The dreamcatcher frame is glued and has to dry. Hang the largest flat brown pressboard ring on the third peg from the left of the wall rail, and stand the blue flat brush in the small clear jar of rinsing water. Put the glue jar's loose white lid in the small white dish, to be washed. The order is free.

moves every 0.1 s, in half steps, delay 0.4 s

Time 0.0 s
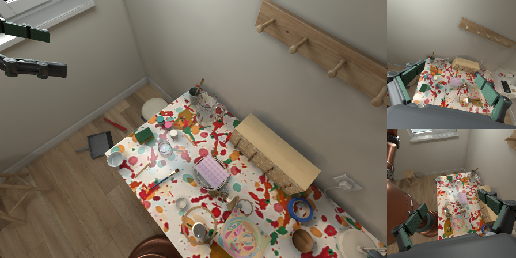C564 R543574222455568558570487570138e578591123 L427569326570560539557485419138e339601275

hold
L511500494501504497500
L529498486502512493500
L557500475505522488500
L581500465505532482500
L596500459505538477500
L603500454507540475500
L604498452505540471500
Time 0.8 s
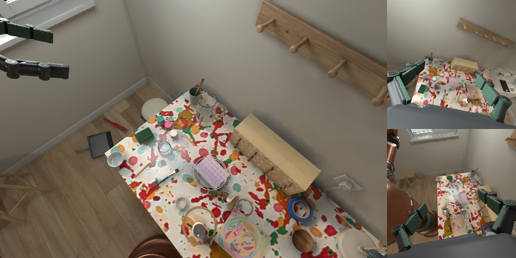C564 R543574222455568558570487570138e578591123 L430569325572558537554485417138e339601275

L603496448502538468500
L601496449499536465500
L599498449497532463500e516532516
L600502453493528460500e519544519
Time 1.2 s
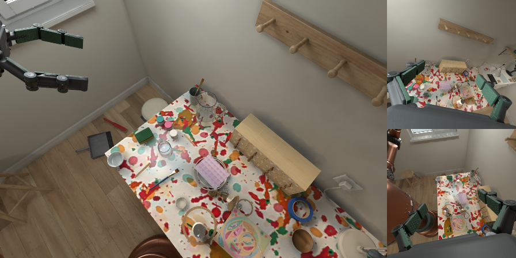C564 R543574222455568558570487570138e578591123 L445569318585548522534483408138e340603276

L602508459491526459500e527552525
L606520470488518457500
L610538483484512457500
L609560499481502462500
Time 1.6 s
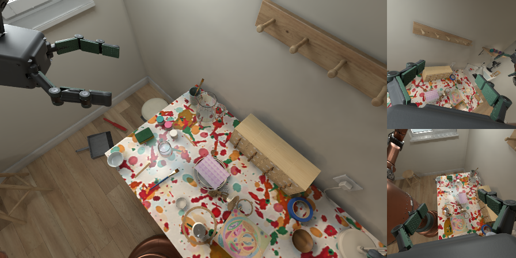C564 R543574222455568558570487570138e578591123 L463569310595532504512479403138e342606278

L600578512480494471460
L588596520481486481460
L576612522484482488460
L563624520486480496460
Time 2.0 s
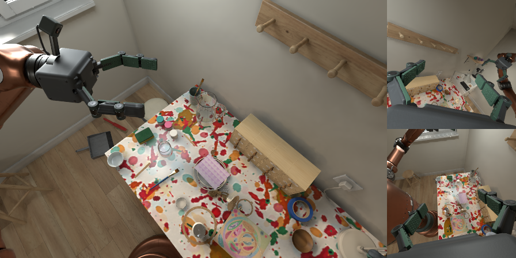C564 R543574222455568558570487570138e578591123 L480572306599509493496471404138e348615283

L550634520488478502460
L540638519492478507460
L530640516493478511460
L522640510496480514467
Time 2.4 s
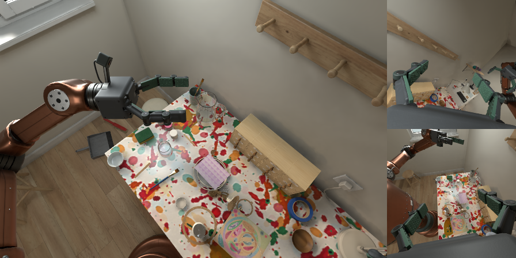C564 R543574222455568558570487570138e578591123 L495588309600498500499462408122e355629286

L516640503497482516500
L511638494497482518500
L505634490500484519500
L498632488500484521500e512392517
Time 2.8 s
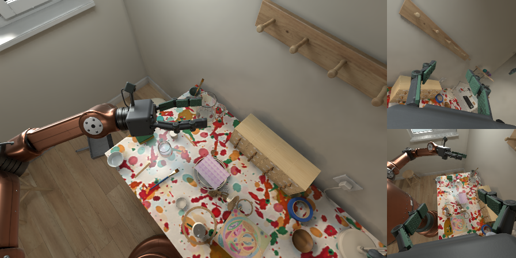C564 R543574222455568558570487570138e578591123 L502611313599501512512457410086e355634285

L489632485501484523500e520418517
L482634483502484527500
L475638481503484528500
L469638476505486530500
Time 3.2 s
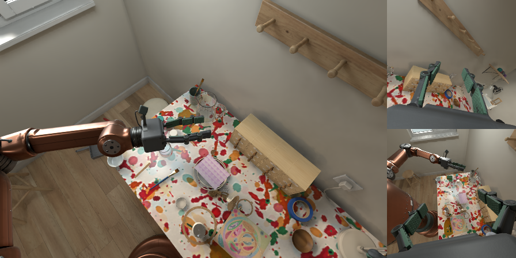C564 R543574222455568558570487570138e578591123 L504634312597511522524458413066e354624286

L466640467505488530500
L460636460505490530500
L456630455505492530500
L449622453505492530500
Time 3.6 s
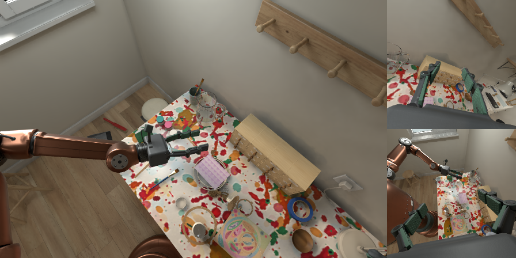C564 R543574222455568558570487570138e578592124 L502656309592523530537463415066e357614289

L446618450506492532500
L441614446508494531500
L437610442508496533500
L434606437508496533500e511538501
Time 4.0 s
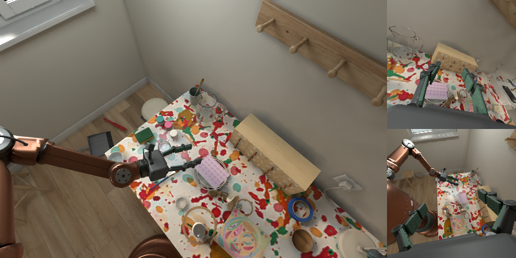C564 R543574222455568558570487570138e578592124 L495679303585537537547473416066e360617290

L431604434506496532500e513540500
L435600428505498530500
R499500498 L442600424505498523500
L454598416504500518500
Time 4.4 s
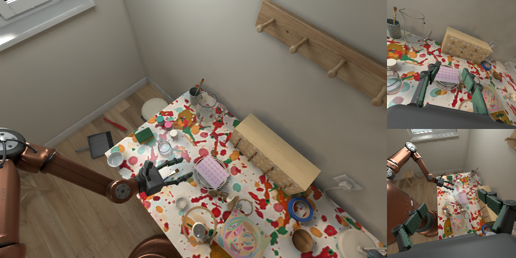C564 R543574222455568558570487570138e578592124 L486698294576550541554486417066e361623290

L462596407
L469588411
L477574421
L484554444
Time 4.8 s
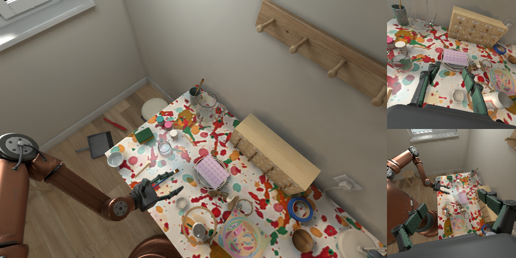C564 R543574222455568558570487570138e578591123 L475714282567560544556498417066e363631290

L492530469
hold
hold
hold
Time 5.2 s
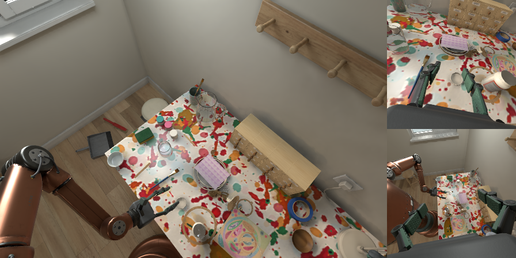C564 R543574222455568558570487570138e578591123 L470729267565561544556500417066e365647286

L513520508500500500460
L524540517500500500460
L531556524500500500460e534528500
L529556526500500500461
L521550519
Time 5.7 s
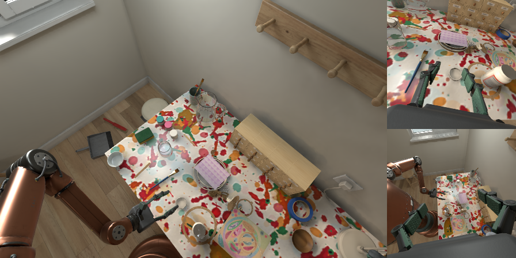C564 R543574222455568558570487570138e578591123 L470731265565561544556500417066e366651285

L513544513
L506538504
L502534499
L501524497
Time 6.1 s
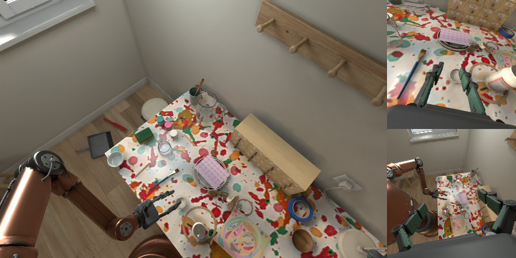C564 R543574222455568558570487570138e578591123 L474739268565561544556500417044e370655285

L499512498
hold
L498500501501500502478
hold
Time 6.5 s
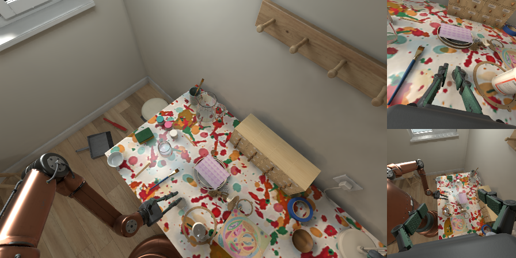C564 R543574222455568558570487570138e578591123 L476746270565561544556500417022e372659283

hold
L500500500500500500500
hold
hold
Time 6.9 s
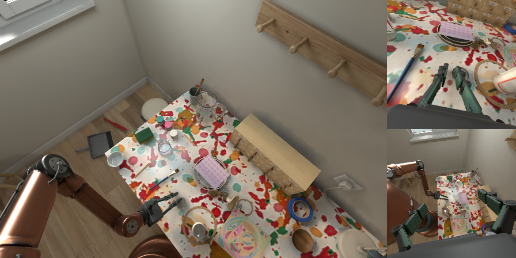C564 R543574222455568558570487570138e578591123 L476747270565562544556500417022e372660283

hold
hold
hold
L499498498
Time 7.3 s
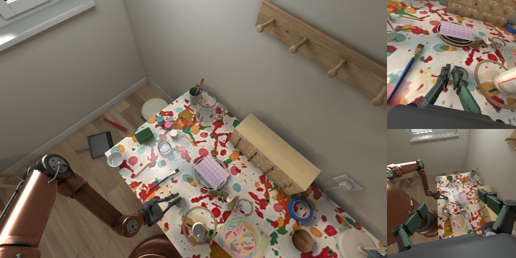C564 R543574222455568558570487570138e578591123 L476747270565562544556500417005e372660283

hold
hold
L500500500
hold
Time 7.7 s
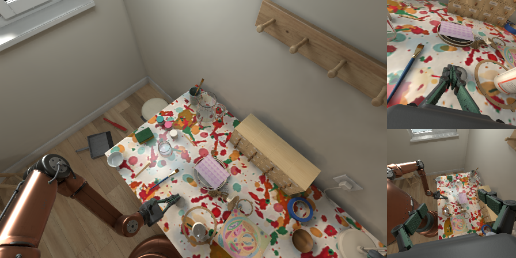C564 R543574222455568558570487570138e578591123 L476748270565562544556500417000e372660283

hold
L490484507501498502500
L476466516503496503500
L457444529504494507500
L441430538507492508500
L427428547507492510500
L417436554510490511500
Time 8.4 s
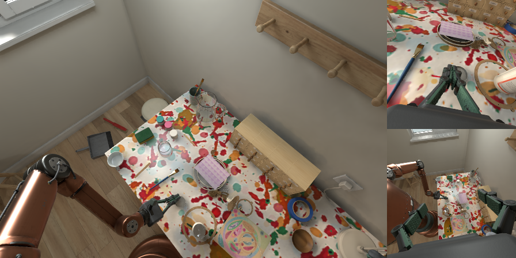C564 R543574222455568558570487570138e578591123 L475747270565562545556500417000e372660283

L404450560510490511500e445410505
L394462563511488513500
L383476569511488513500
L378488573511488515500
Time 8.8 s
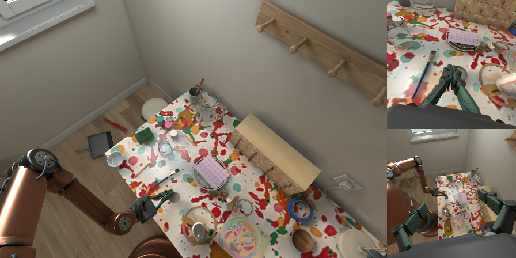C564 R543574222455568558570487570138e578591123 L467737275560563549559505420000e365649285

L376494573511488515500
L378496573511488515500
L379496575511488515500
L378496577509488516500
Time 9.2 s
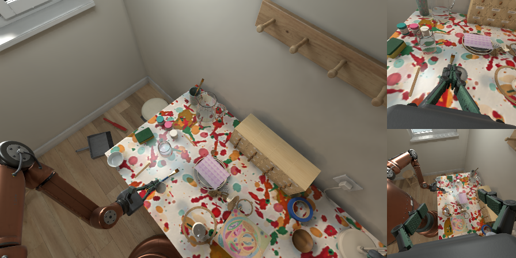C564 R543574222454568558570487570138e578591123 L450730286552565556563514424000e356634286

L380496576509488514500
L381498574509488514500
L387500568511488513500
L396500563509490514500
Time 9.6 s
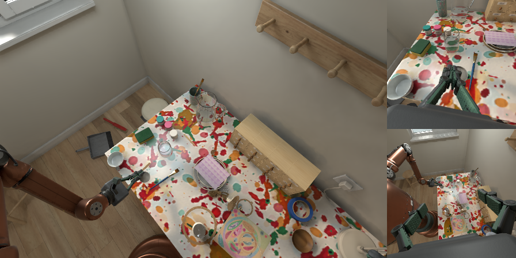C564 R543574222454568558570487570138e578591123 L429729298543565563567524429000e348622283

L403502558508490512500
L411502556507492508500
L414504553505492509500
L422504550504494507500
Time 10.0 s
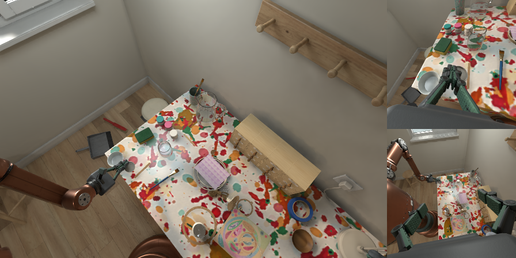C564 R543574222455568558570487570138e578591123 L409729310533565569569533435000e343612279

L445504537
hold
L491500505501498502500
hold
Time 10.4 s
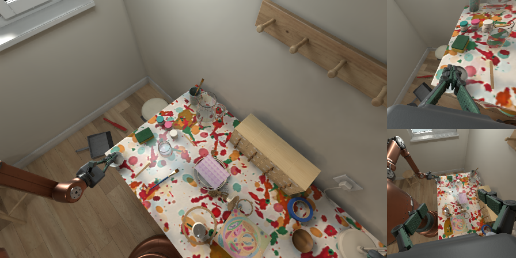C564 R543574222455568558570487570138e578591123 L394729319526563573570540440000e341608278

hold
hold
L500518500e509514510
L500534500e509536510
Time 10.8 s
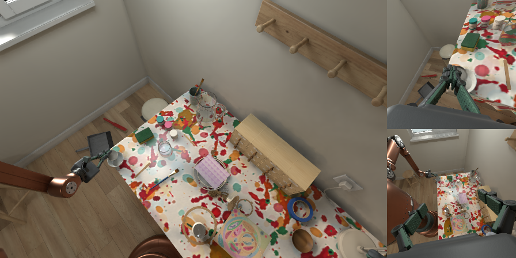C564 R543574222455568558570487570138e578591123 L387730324524563574570542442000e341606277

L500544500e510542511
L497542499e509542510
L497536497e504534505
L499530496500500500514e506530504
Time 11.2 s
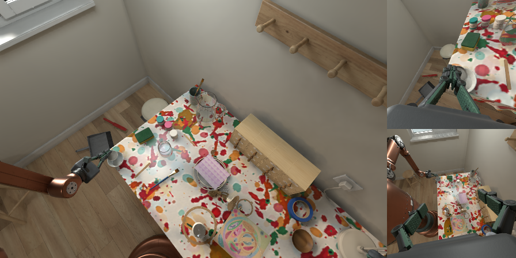C564 R543574222455568558570487570138e578591123 L387730324523563574570542442000e341606277

L499522496500500500507
hold
hold
hold
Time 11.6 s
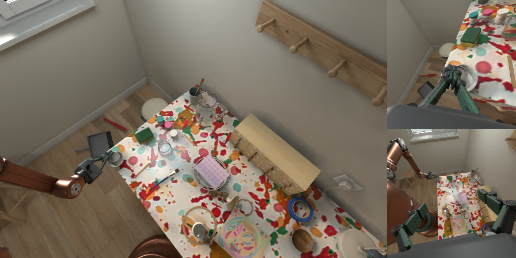C564 R543574222455568558570487570138e578591123 L387737324523563574570542442000e342613279

hold
L509480495
L518460490
L531436479499500498500
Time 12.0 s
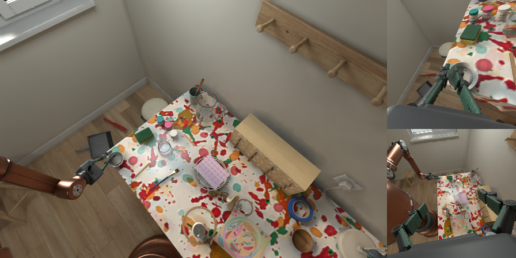C564 R543574222455568558570487570138e578591123 L386740324523563574570542442013e343616279

L543428469499502496527
L563440455495506491500
L579464445494510487500
L597494435490514482500
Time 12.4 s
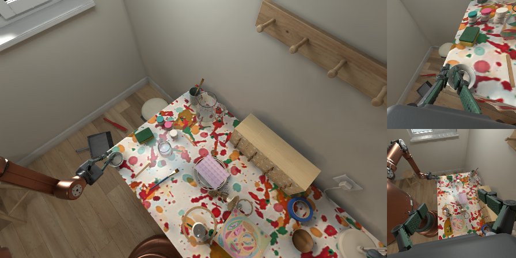C564 R543574222455568558570487570138e578591123 L388736323523563574570542442013e343614279

L610514429488516476500
L617526427487518473500
L617532425487520473500
L617534425487520473500e524570517
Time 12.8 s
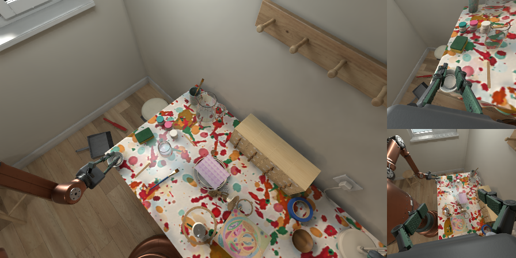C564 R543574222455568558570487570138e578591123 L399727315529564572570537439029e342607278

L615532427485520473500e531570517
L617530425485520473500
L612528424486518475500
L598524431489516478500
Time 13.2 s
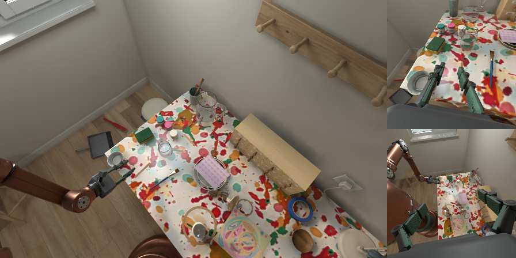C564 R543574222455568558570487570138e578591123 L418732303545563563567523430040e344615280

L577518444490514482500
L545512464
L524506482496506493500
hold
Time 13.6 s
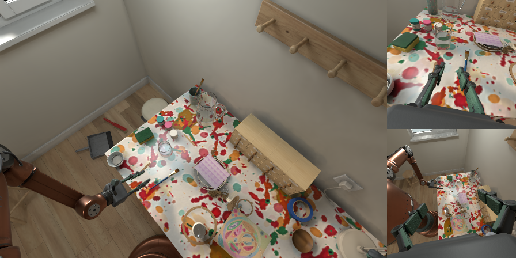C564 R543574222455568558570487570138e578591123 L437737291560560553562507422040e349628282

hold
L500500500500500500500
hold
hold
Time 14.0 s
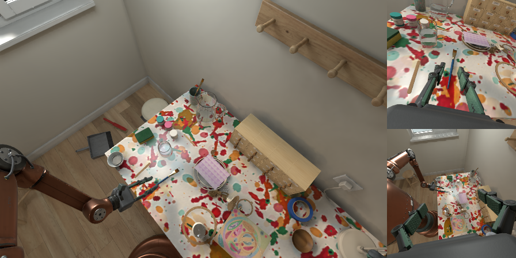C564 R543574222455568558570487570138e578591123 L445739285567557548558500419040e351635283

hold
L516514510500500500486
L529530518
L537540524
L532540521
L522536516
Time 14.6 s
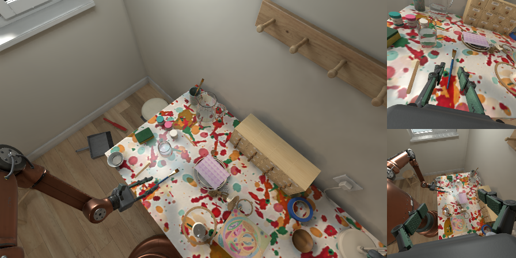C564 R543574222455568558570487570138e578591123 L445739285567557548558500419040e351635283

L514532510
L506522506
hold
hold
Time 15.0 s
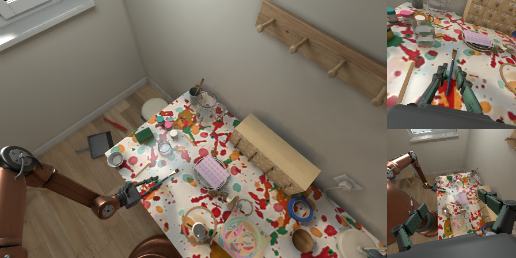C564 R543574222455568558570487570138e578591123 L450745289567557547558500418026e355641283

L499500498500500500481
hold
hold
L500498500
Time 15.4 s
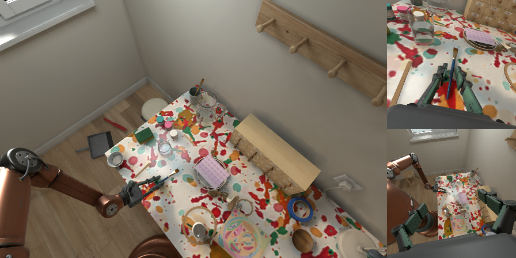C564 R543574222455568558570487570138e578591123 L452749290567557548558500419026e357644283

hold
hold
L500500500500500500497
hold
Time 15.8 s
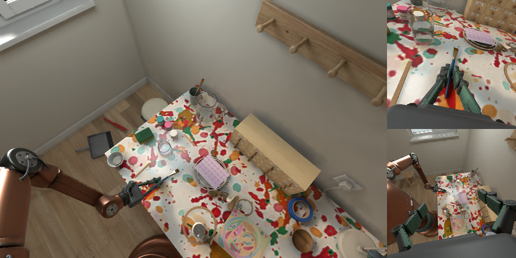C564 R543574222455568558570487570138e578591123 L452749290567557548558500419008e357645283

hold
hold
hold
hold
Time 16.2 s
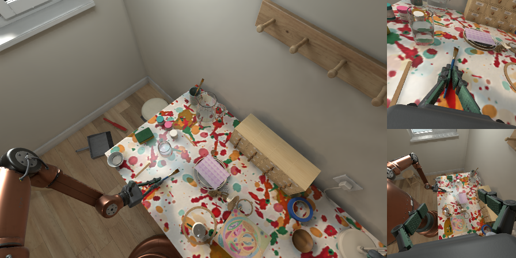C564 R543574222455568558570487570138e578591123 L452749290567557548558500419006e357644283

L500474500e501476508
L499448503497500503500
L500414513491496511500
L500398519481492519500
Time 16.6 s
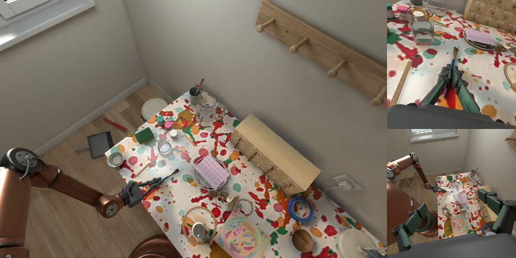C564 R543574222455568558570487570138e578591123 L452749290567557548558500418006e357644283

L498388526474490525500
L497386528469488529500
L497392528470488531500
L499400530468488531500
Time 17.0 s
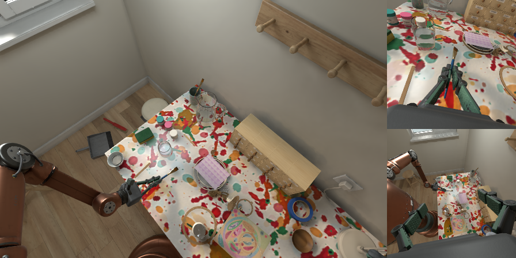C564 R543574222455568558570487570138e578591123 L452740291564561547559500419006e356638285

L499414530470488531500
L498424534469486529500
L496434535471486528500
L498436539472488530500
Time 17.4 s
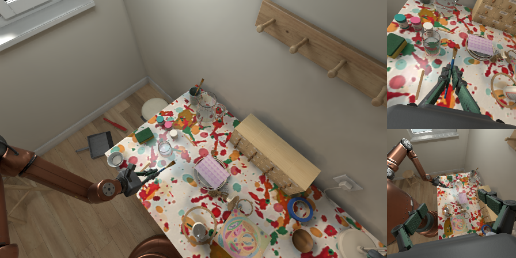C564 R543574222455568558570487570138e578591123 L451721296550577539564496424006e354615287

L498440540470488531500
L501440542469488533500
L502446546467486534500
L505456549467486534500
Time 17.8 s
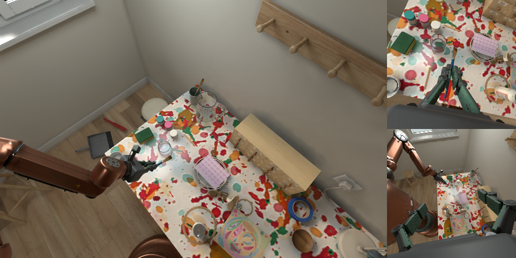C564 R543574222455568558570487570138e578591123 L451709302534590527571494429006e355600286

L505470555467486534500e585490536
L504484560467486536500
L503494560469488533500
L502500552474488529500
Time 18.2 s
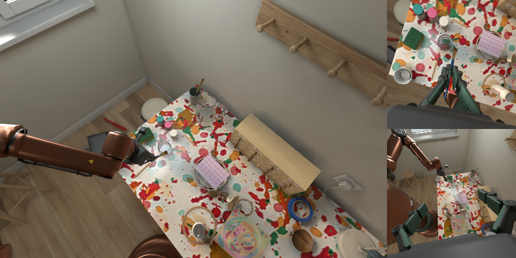C564 R543574222455568558570487570138e578591123 L451699310516598512576495435006e360593288

L501504537481492521500
L500502521
L499500509497498505500
hold
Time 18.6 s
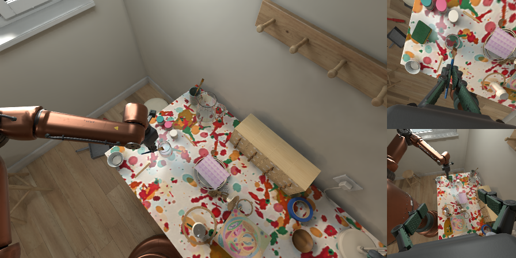C564 R543574222455568558570487570138e578591123 L452696319498600493581498442006e375593294

L500500500
hold
hold
hold
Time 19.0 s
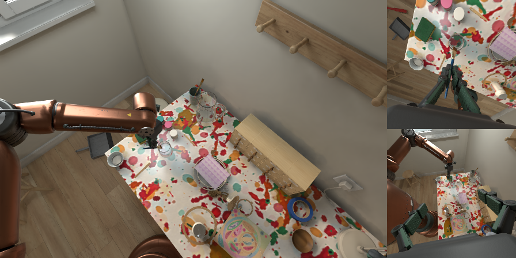C564 R543574222455568558570487570138e578591123 L452697323491599487583500444006e383595297

L501526502
L504550505
L507572510
L513576515
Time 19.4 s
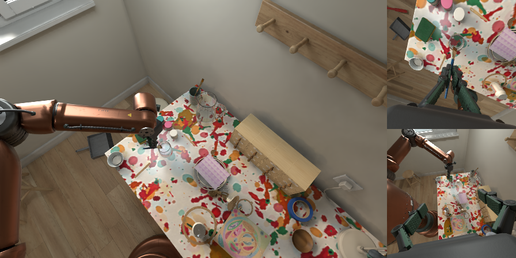C564 R543574222455568558570487570138e578591123 L452697323491599487583500444006e383595297

L514574518
L514570517e539538511
L512564517e537532509
L509556516
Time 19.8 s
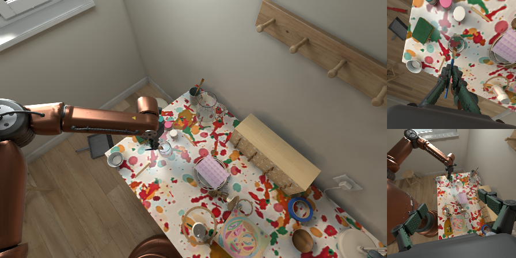C564 R543574222455568558570487570138e578591123 L453705324491599487583500444006e386598298

L507548515
L506538511502500499524
L504526507
hold
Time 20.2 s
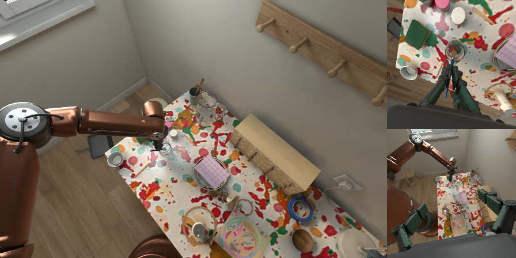C564 R543574222455568558570487570138e578591123 L455717327491599487583500444006e392605300

hold
hold
hold
hold
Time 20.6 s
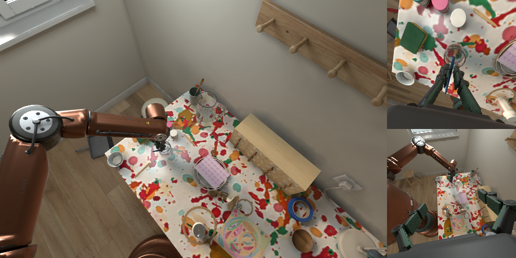C564 R543574222455568558570487570138e578591123 L456723329491599487583500444018e396609300

hold
L501474502
L504448505
L509414508
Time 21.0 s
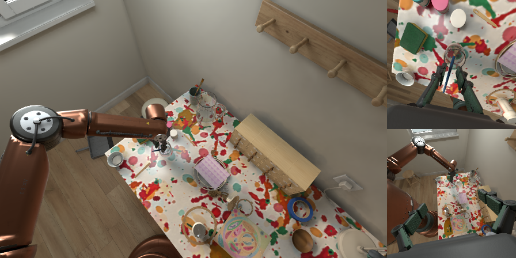C564 R543574222455568558570487570138e578591123 L456723329491599487583500444030e396609300

L513400502499502498495e484452495
L520406483503506495500e477450493
L525426460506510492500e470454491
L529460428510514486500e459468490
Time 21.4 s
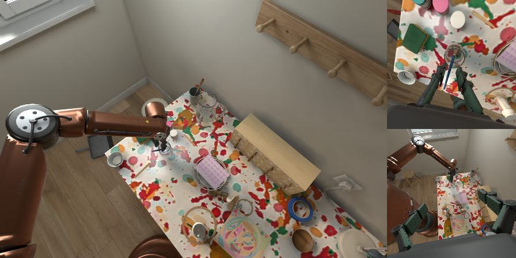C564 R543574222455568558570487570138e578591123 L456718330491599488583500444030e395608300

L535486405515518482500e455478489
L539506385516520478500e457488491
L544514375517522476500
L544516370517524476500
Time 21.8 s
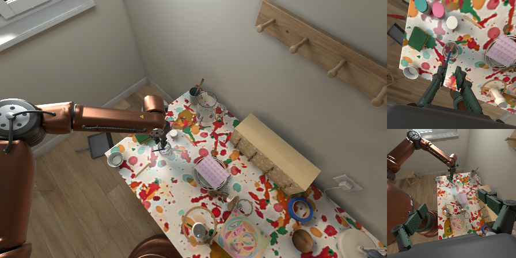C564 R543574222454568558570487570138e578591123 L460704327494599490581499441025e391600299

L544514370517524476500
L543516371517524476500
L544516370517524474500
L544518368517524474500
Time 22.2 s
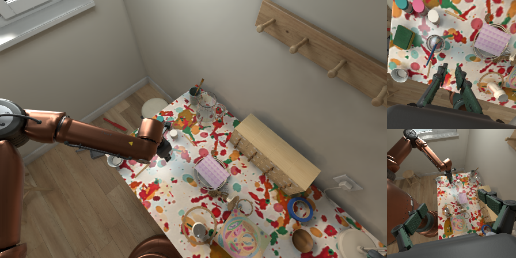C564 R543574222454568558570487571138e578591123 L466704308505600501573497432025e384597297

L542516369517524476500
L538514383516522478500
L535514399512518479500e538562507
L533516414511516482500e553538508
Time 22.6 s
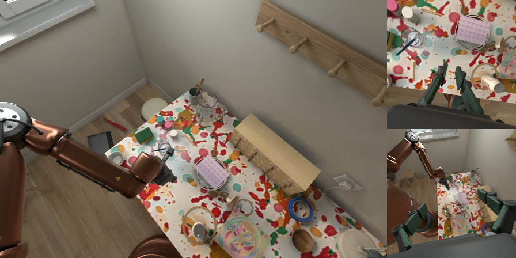C564 R543574222454568558570487571138e578591123 L474707287519598510562496422025e383602298

L534532424511518482500e565538506
L538552435513518483500
L541578457512516484500
L542596480510514484500
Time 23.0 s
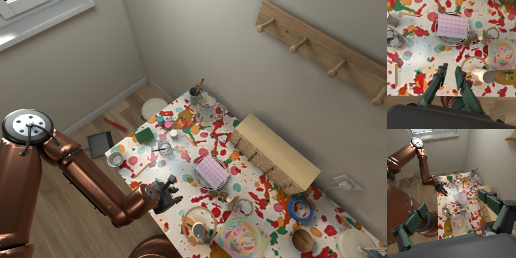C564 R543574222455568558570487570138e578591123 L480710268532593516552496415025e387612299

L543610503508512487500
L542614512507510489500
L537608509506508492500
L530592503
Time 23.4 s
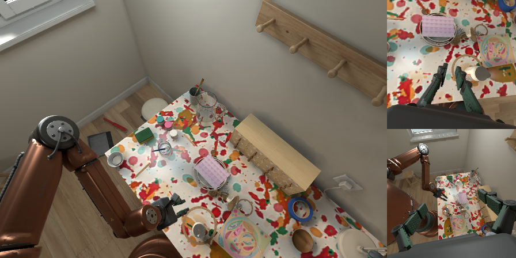C564 R543574222455568558570487570138e578591123 L487719258543588519543498410025e398622300

L518560498
L508530499
hold
hold
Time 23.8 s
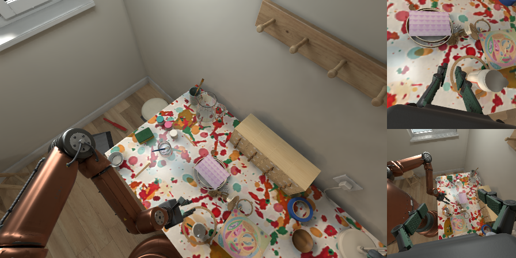C564 R543574222455568558570487570138e578591123 L494737259549585520538500408025e403637297

hold
L501500502
L501504502
L502508499
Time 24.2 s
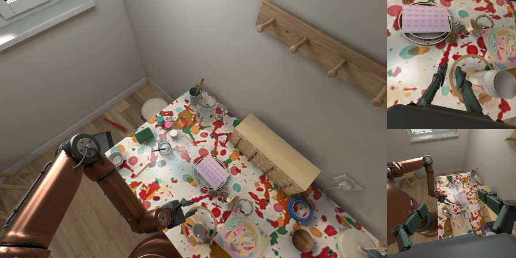C564 R543574222455568558570487570138e578591123 L495743258549585520538500407025e405643296

L501512497
L501514497
L501516497
L499516498
L500514500
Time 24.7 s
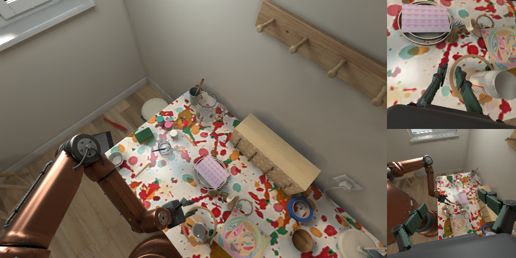C564 R543574222455568558570487570138e578591123 L496744259549585520538500407025e405644295

L498514501
L500514500
L499514498
L502514499
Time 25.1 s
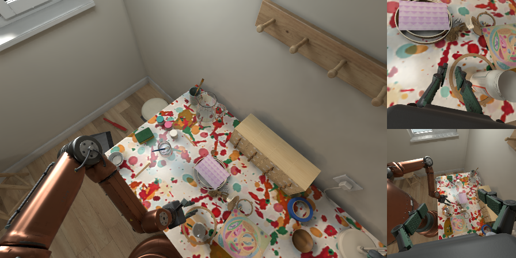C564 R543574222455568558570487570138e578591123 L496746258549585520538500407025e405645295

L500512500
hold
L500500500
hold
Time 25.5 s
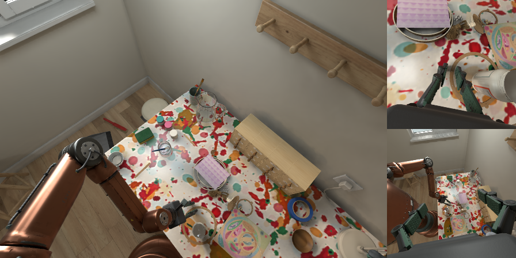C564 R543574222455568558570487570138e578591123 L496749258549585520538500407025e405647294

hold
hold
hold
hold
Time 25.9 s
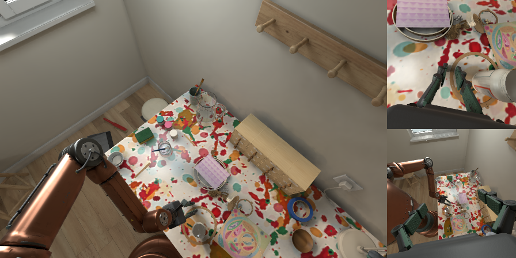C564 R543574222455568558570487570138e578591123 L496749258549585520538500407025e405648294

L500500500500500500490
L500500500500500500490
L500500500500500500490
L500500500500500500480
hold
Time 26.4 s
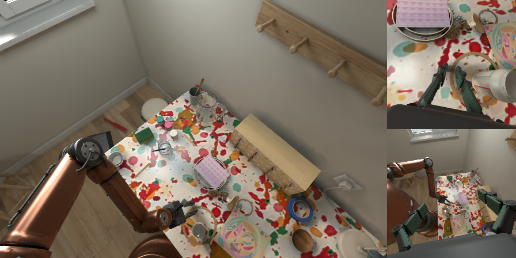C564 R543574222455568558570487570138e578591123 L496749258549585520538500407025e406648294

hold
hold
hold
hold
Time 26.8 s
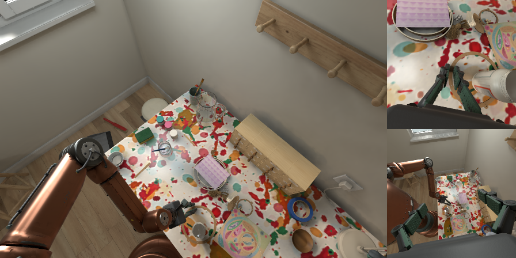C564 R543574222455568558570487570138e578591123 L496749258549585520538500407011e406648294

hold
L499498498500500500517
hold
hold
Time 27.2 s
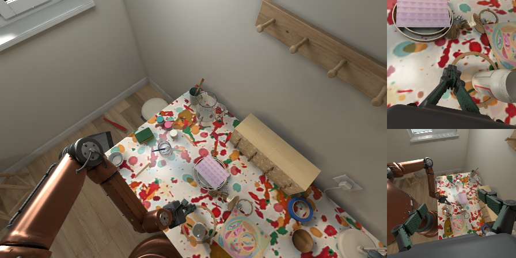C564 R543574222455568558570487570138e578591123 L496749258549585520538500407000e406648294

hold
L499502503
hold
L500502500
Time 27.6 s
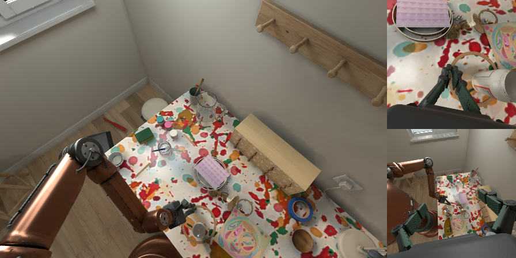C564 R543574222455568558570487570138e578591123 L496749258549585520538500407010e406647294

L500506500
L500508500
hold
hold
hold
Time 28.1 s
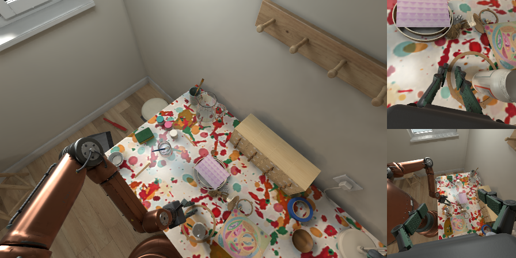C564 R543574222455568558570487570138e578591123 L496749258549585520538500407023e406647294

L500508500500500500490
L500508500500500500490
L500508500500500500490
L500508500501500502492
L500506500499500503494
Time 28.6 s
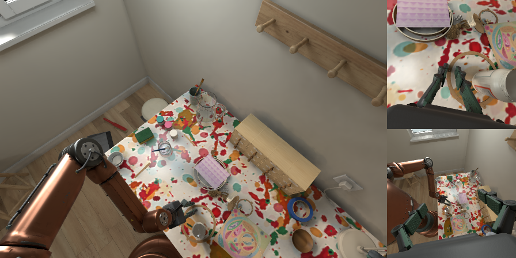C564 R543574222455568558570487570138e578591123 L496749258549585520538500407023e405648294

L498506501499500503494
L498506501500500500495
L498506501500500500495
hold
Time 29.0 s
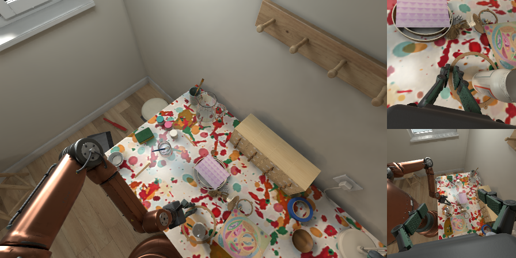C564 R543574222455568558570487570138e578591123 L496749258550584520538500407011e406648294

hold
hold
hold
hold
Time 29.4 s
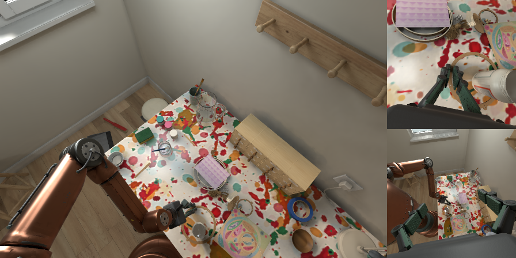C564 R543574222455568558570487570138e578591123 L496749258549585520538500407010e406648294

L497484499
L499464498
L501442496
L501438496
L499456496
hold
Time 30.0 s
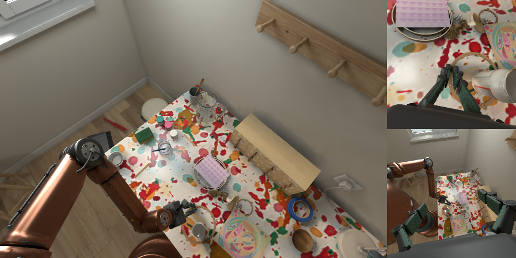C564 R543574222455568558570487570138e578591123 L496749258549585520538500407010e406648294

hold
L500498500
hold
hold
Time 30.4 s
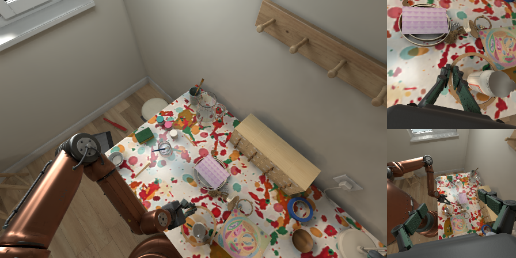C564 R543574222455568558570487570138e578591123 L496740257549585520538500407010e405642296

L499476496
L496448495
L498408492
L499384492
L505372496501498497500
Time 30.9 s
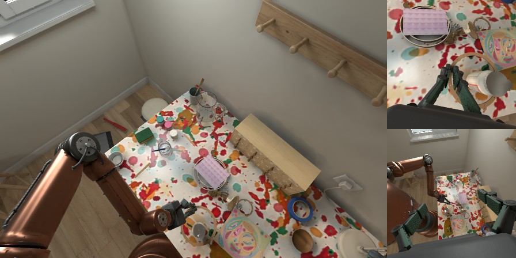C564 R543574222455568558570487570138e578591123 L496739257549585520538500407010e405641296

L512372505504496494500
L526376521510494486500
L536376539516494478500
L544380553519492473500
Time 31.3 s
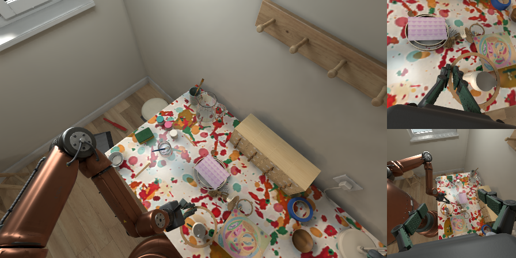C564 R543574222455568558570487570138e578591123 L496727257549585520538500407010e404634298

L549380562522492470500
L552382563522490470500e490462503
L554380563524490469500e497462503
L554380563521490468500
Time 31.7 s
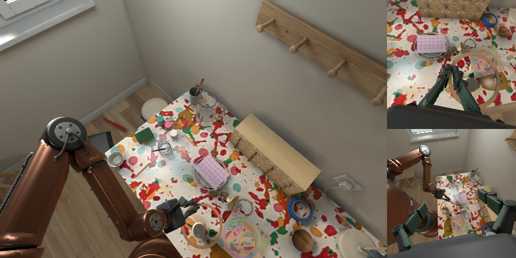C564 R543574222455568558570487570138e578591123 L499706259554580525540501408010e403623300

L552380563523490467500
L552382565521490468500
L554384564523490467500
L557386568523490467500
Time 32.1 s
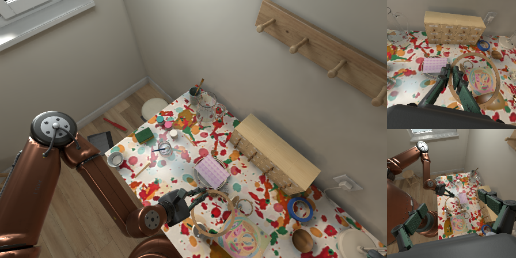C564 R543574222455568558570487570138e578591123 L507686269565567537545505411010e401616301

L560388569523490467500
L562392570523492467500
L563398572523492467500e521492500
L564402574523492467500
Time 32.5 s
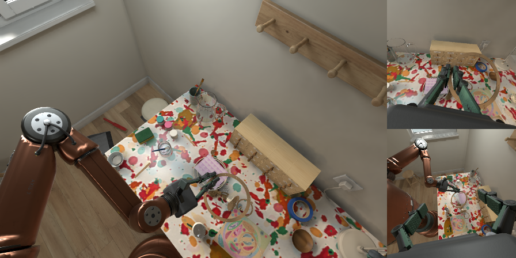C564 R543574222455568558570487570138e578591123 L516667280573549548551508415010e400612301

L565404578523490467500
L569408583523490467500
L572410586523490467500
L572412588523490465500
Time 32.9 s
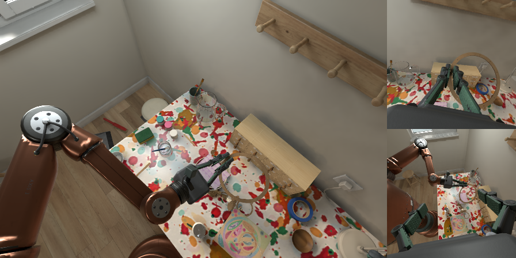C564 R543574222455568558570487570138e578591123 L526648292577528557557509419010e403610301

L570414587523490465500e553514496
L569414585524490465500e563512492
L571414584525492467500
L576414581525490467500
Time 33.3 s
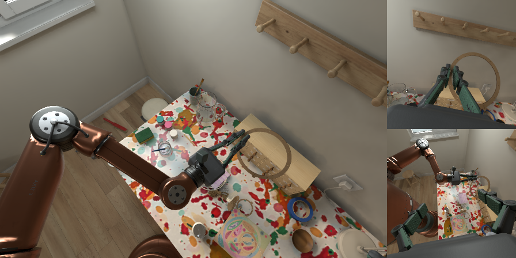C564 R543574222455568558570487570138e578591122 L538633306577506564564508423010e409611300

L577418576523492467500
L569430564521492472500
L557446553516494478500
L536468533510496486500
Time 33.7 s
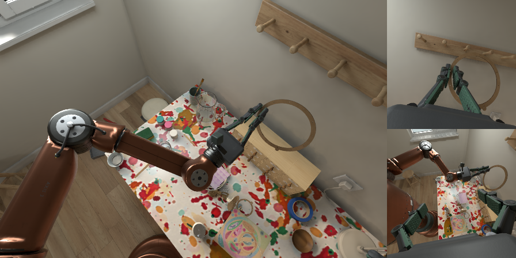C564 R543574222455568558570487570138e578591123 L550619321572482568569505428010e419613299

L518484515
hold
hold
hold
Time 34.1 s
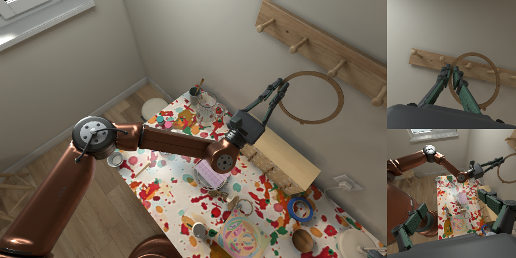C564 R543574222455568558570487570138e578591123 L561606332564462567573502432010e433617296

hold
L520504517
L541506535
L558508551e563504473
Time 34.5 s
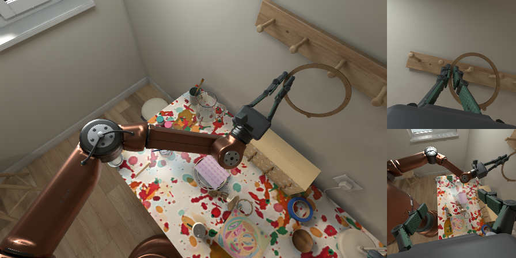C564 R543574222455568558570487570138e578591123 L564604334562459567574502433010e437617295

L562508556
L560506556
L554506552
L543510543
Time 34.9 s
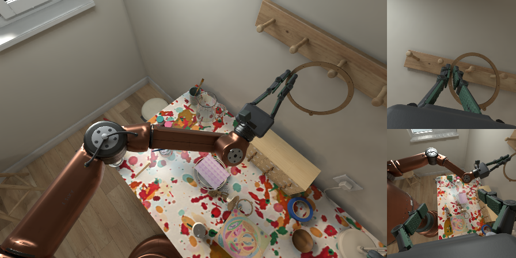C564 R543574222455568558570487570138e578591123 L567605338562459567574501433010e439618294

L533518531
L519526519
L509532508
L503534501
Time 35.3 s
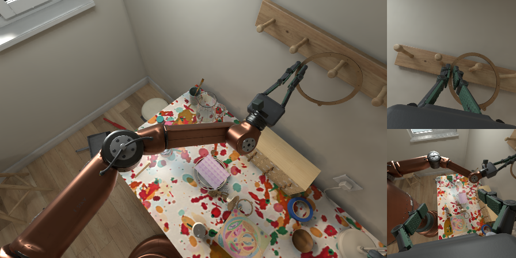C564 R543574222455568558570487570138e578591123 L578606347562458567574502433010e451619288

L500534500500500500522
hold
L499512498
hold
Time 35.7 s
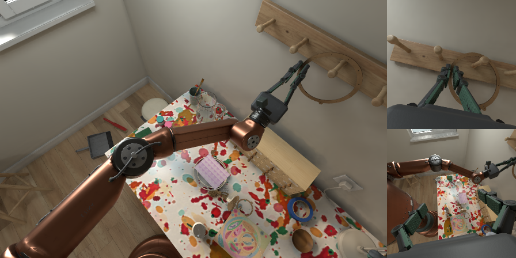C564 R543574222455568558570487570138e578591123 L581611350562459567574502433010e457622284

hold
hold
hold
hold
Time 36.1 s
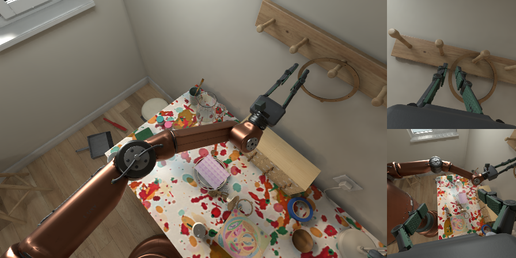C564 R544574222455568558570487570138e578591123 L581614350562459567574502433029e458624283

hold
L477504482
L456508460500500500540
L434518437500500500540e424496550
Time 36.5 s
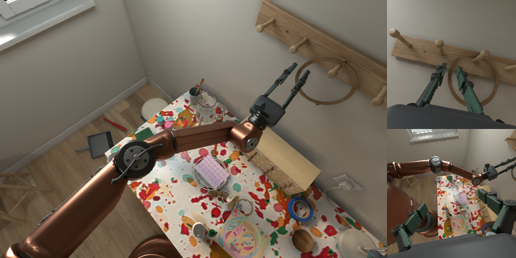C564 R543574222455568558570487570138e578591123 L581614350562459567574502433032e458624283

L422522426500500500540
L414530416499500498539
L408538410
L407542406501500497500
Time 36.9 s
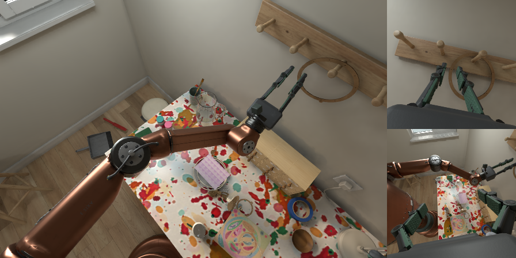C564 R544574222454568558570487570138e578591123 L577616346562460567574502433033e454624285

L409544405e435522521
L419540417e450518514
L434534431
L459522457
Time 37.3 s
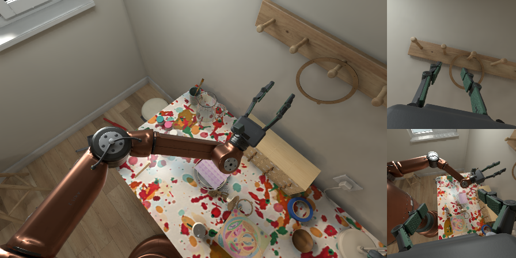C564 R543574222454568558570487570138e578591123 L563621333562460567574501432065e439625293

hold
hold
L499500498
hold
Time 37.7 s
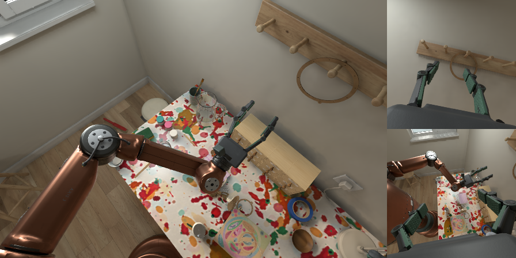C564 R543574222454568558570487570138e578591123 L550627319562460567574501432074e429628296

hold
hold
hold
hold
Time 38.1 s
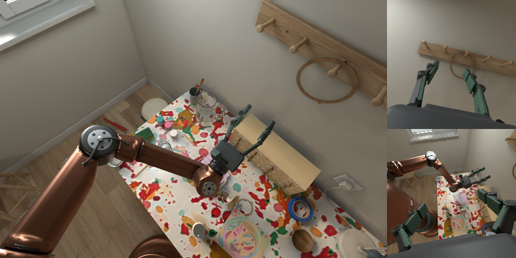C564 R543574222454568558570487570138e578591123 L549628318562459567574501433075e428629296

hold
hold
hold
hold
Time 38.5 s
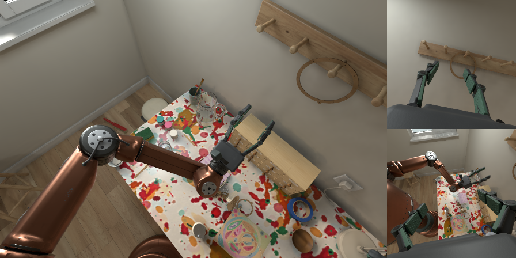C564 R543574222455568558570487570138e578591123 L549628318562459567574501433075e428629296

hold
hold
hold
hold
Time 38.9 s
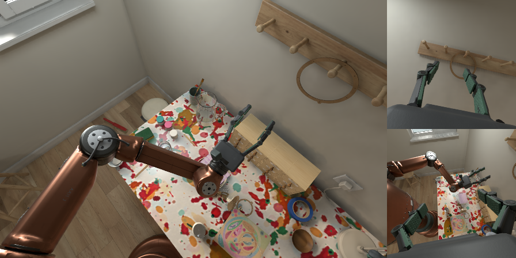C564 R543574222455568558570487570138e578591123 L549628318562459567574501433075e428629296

done
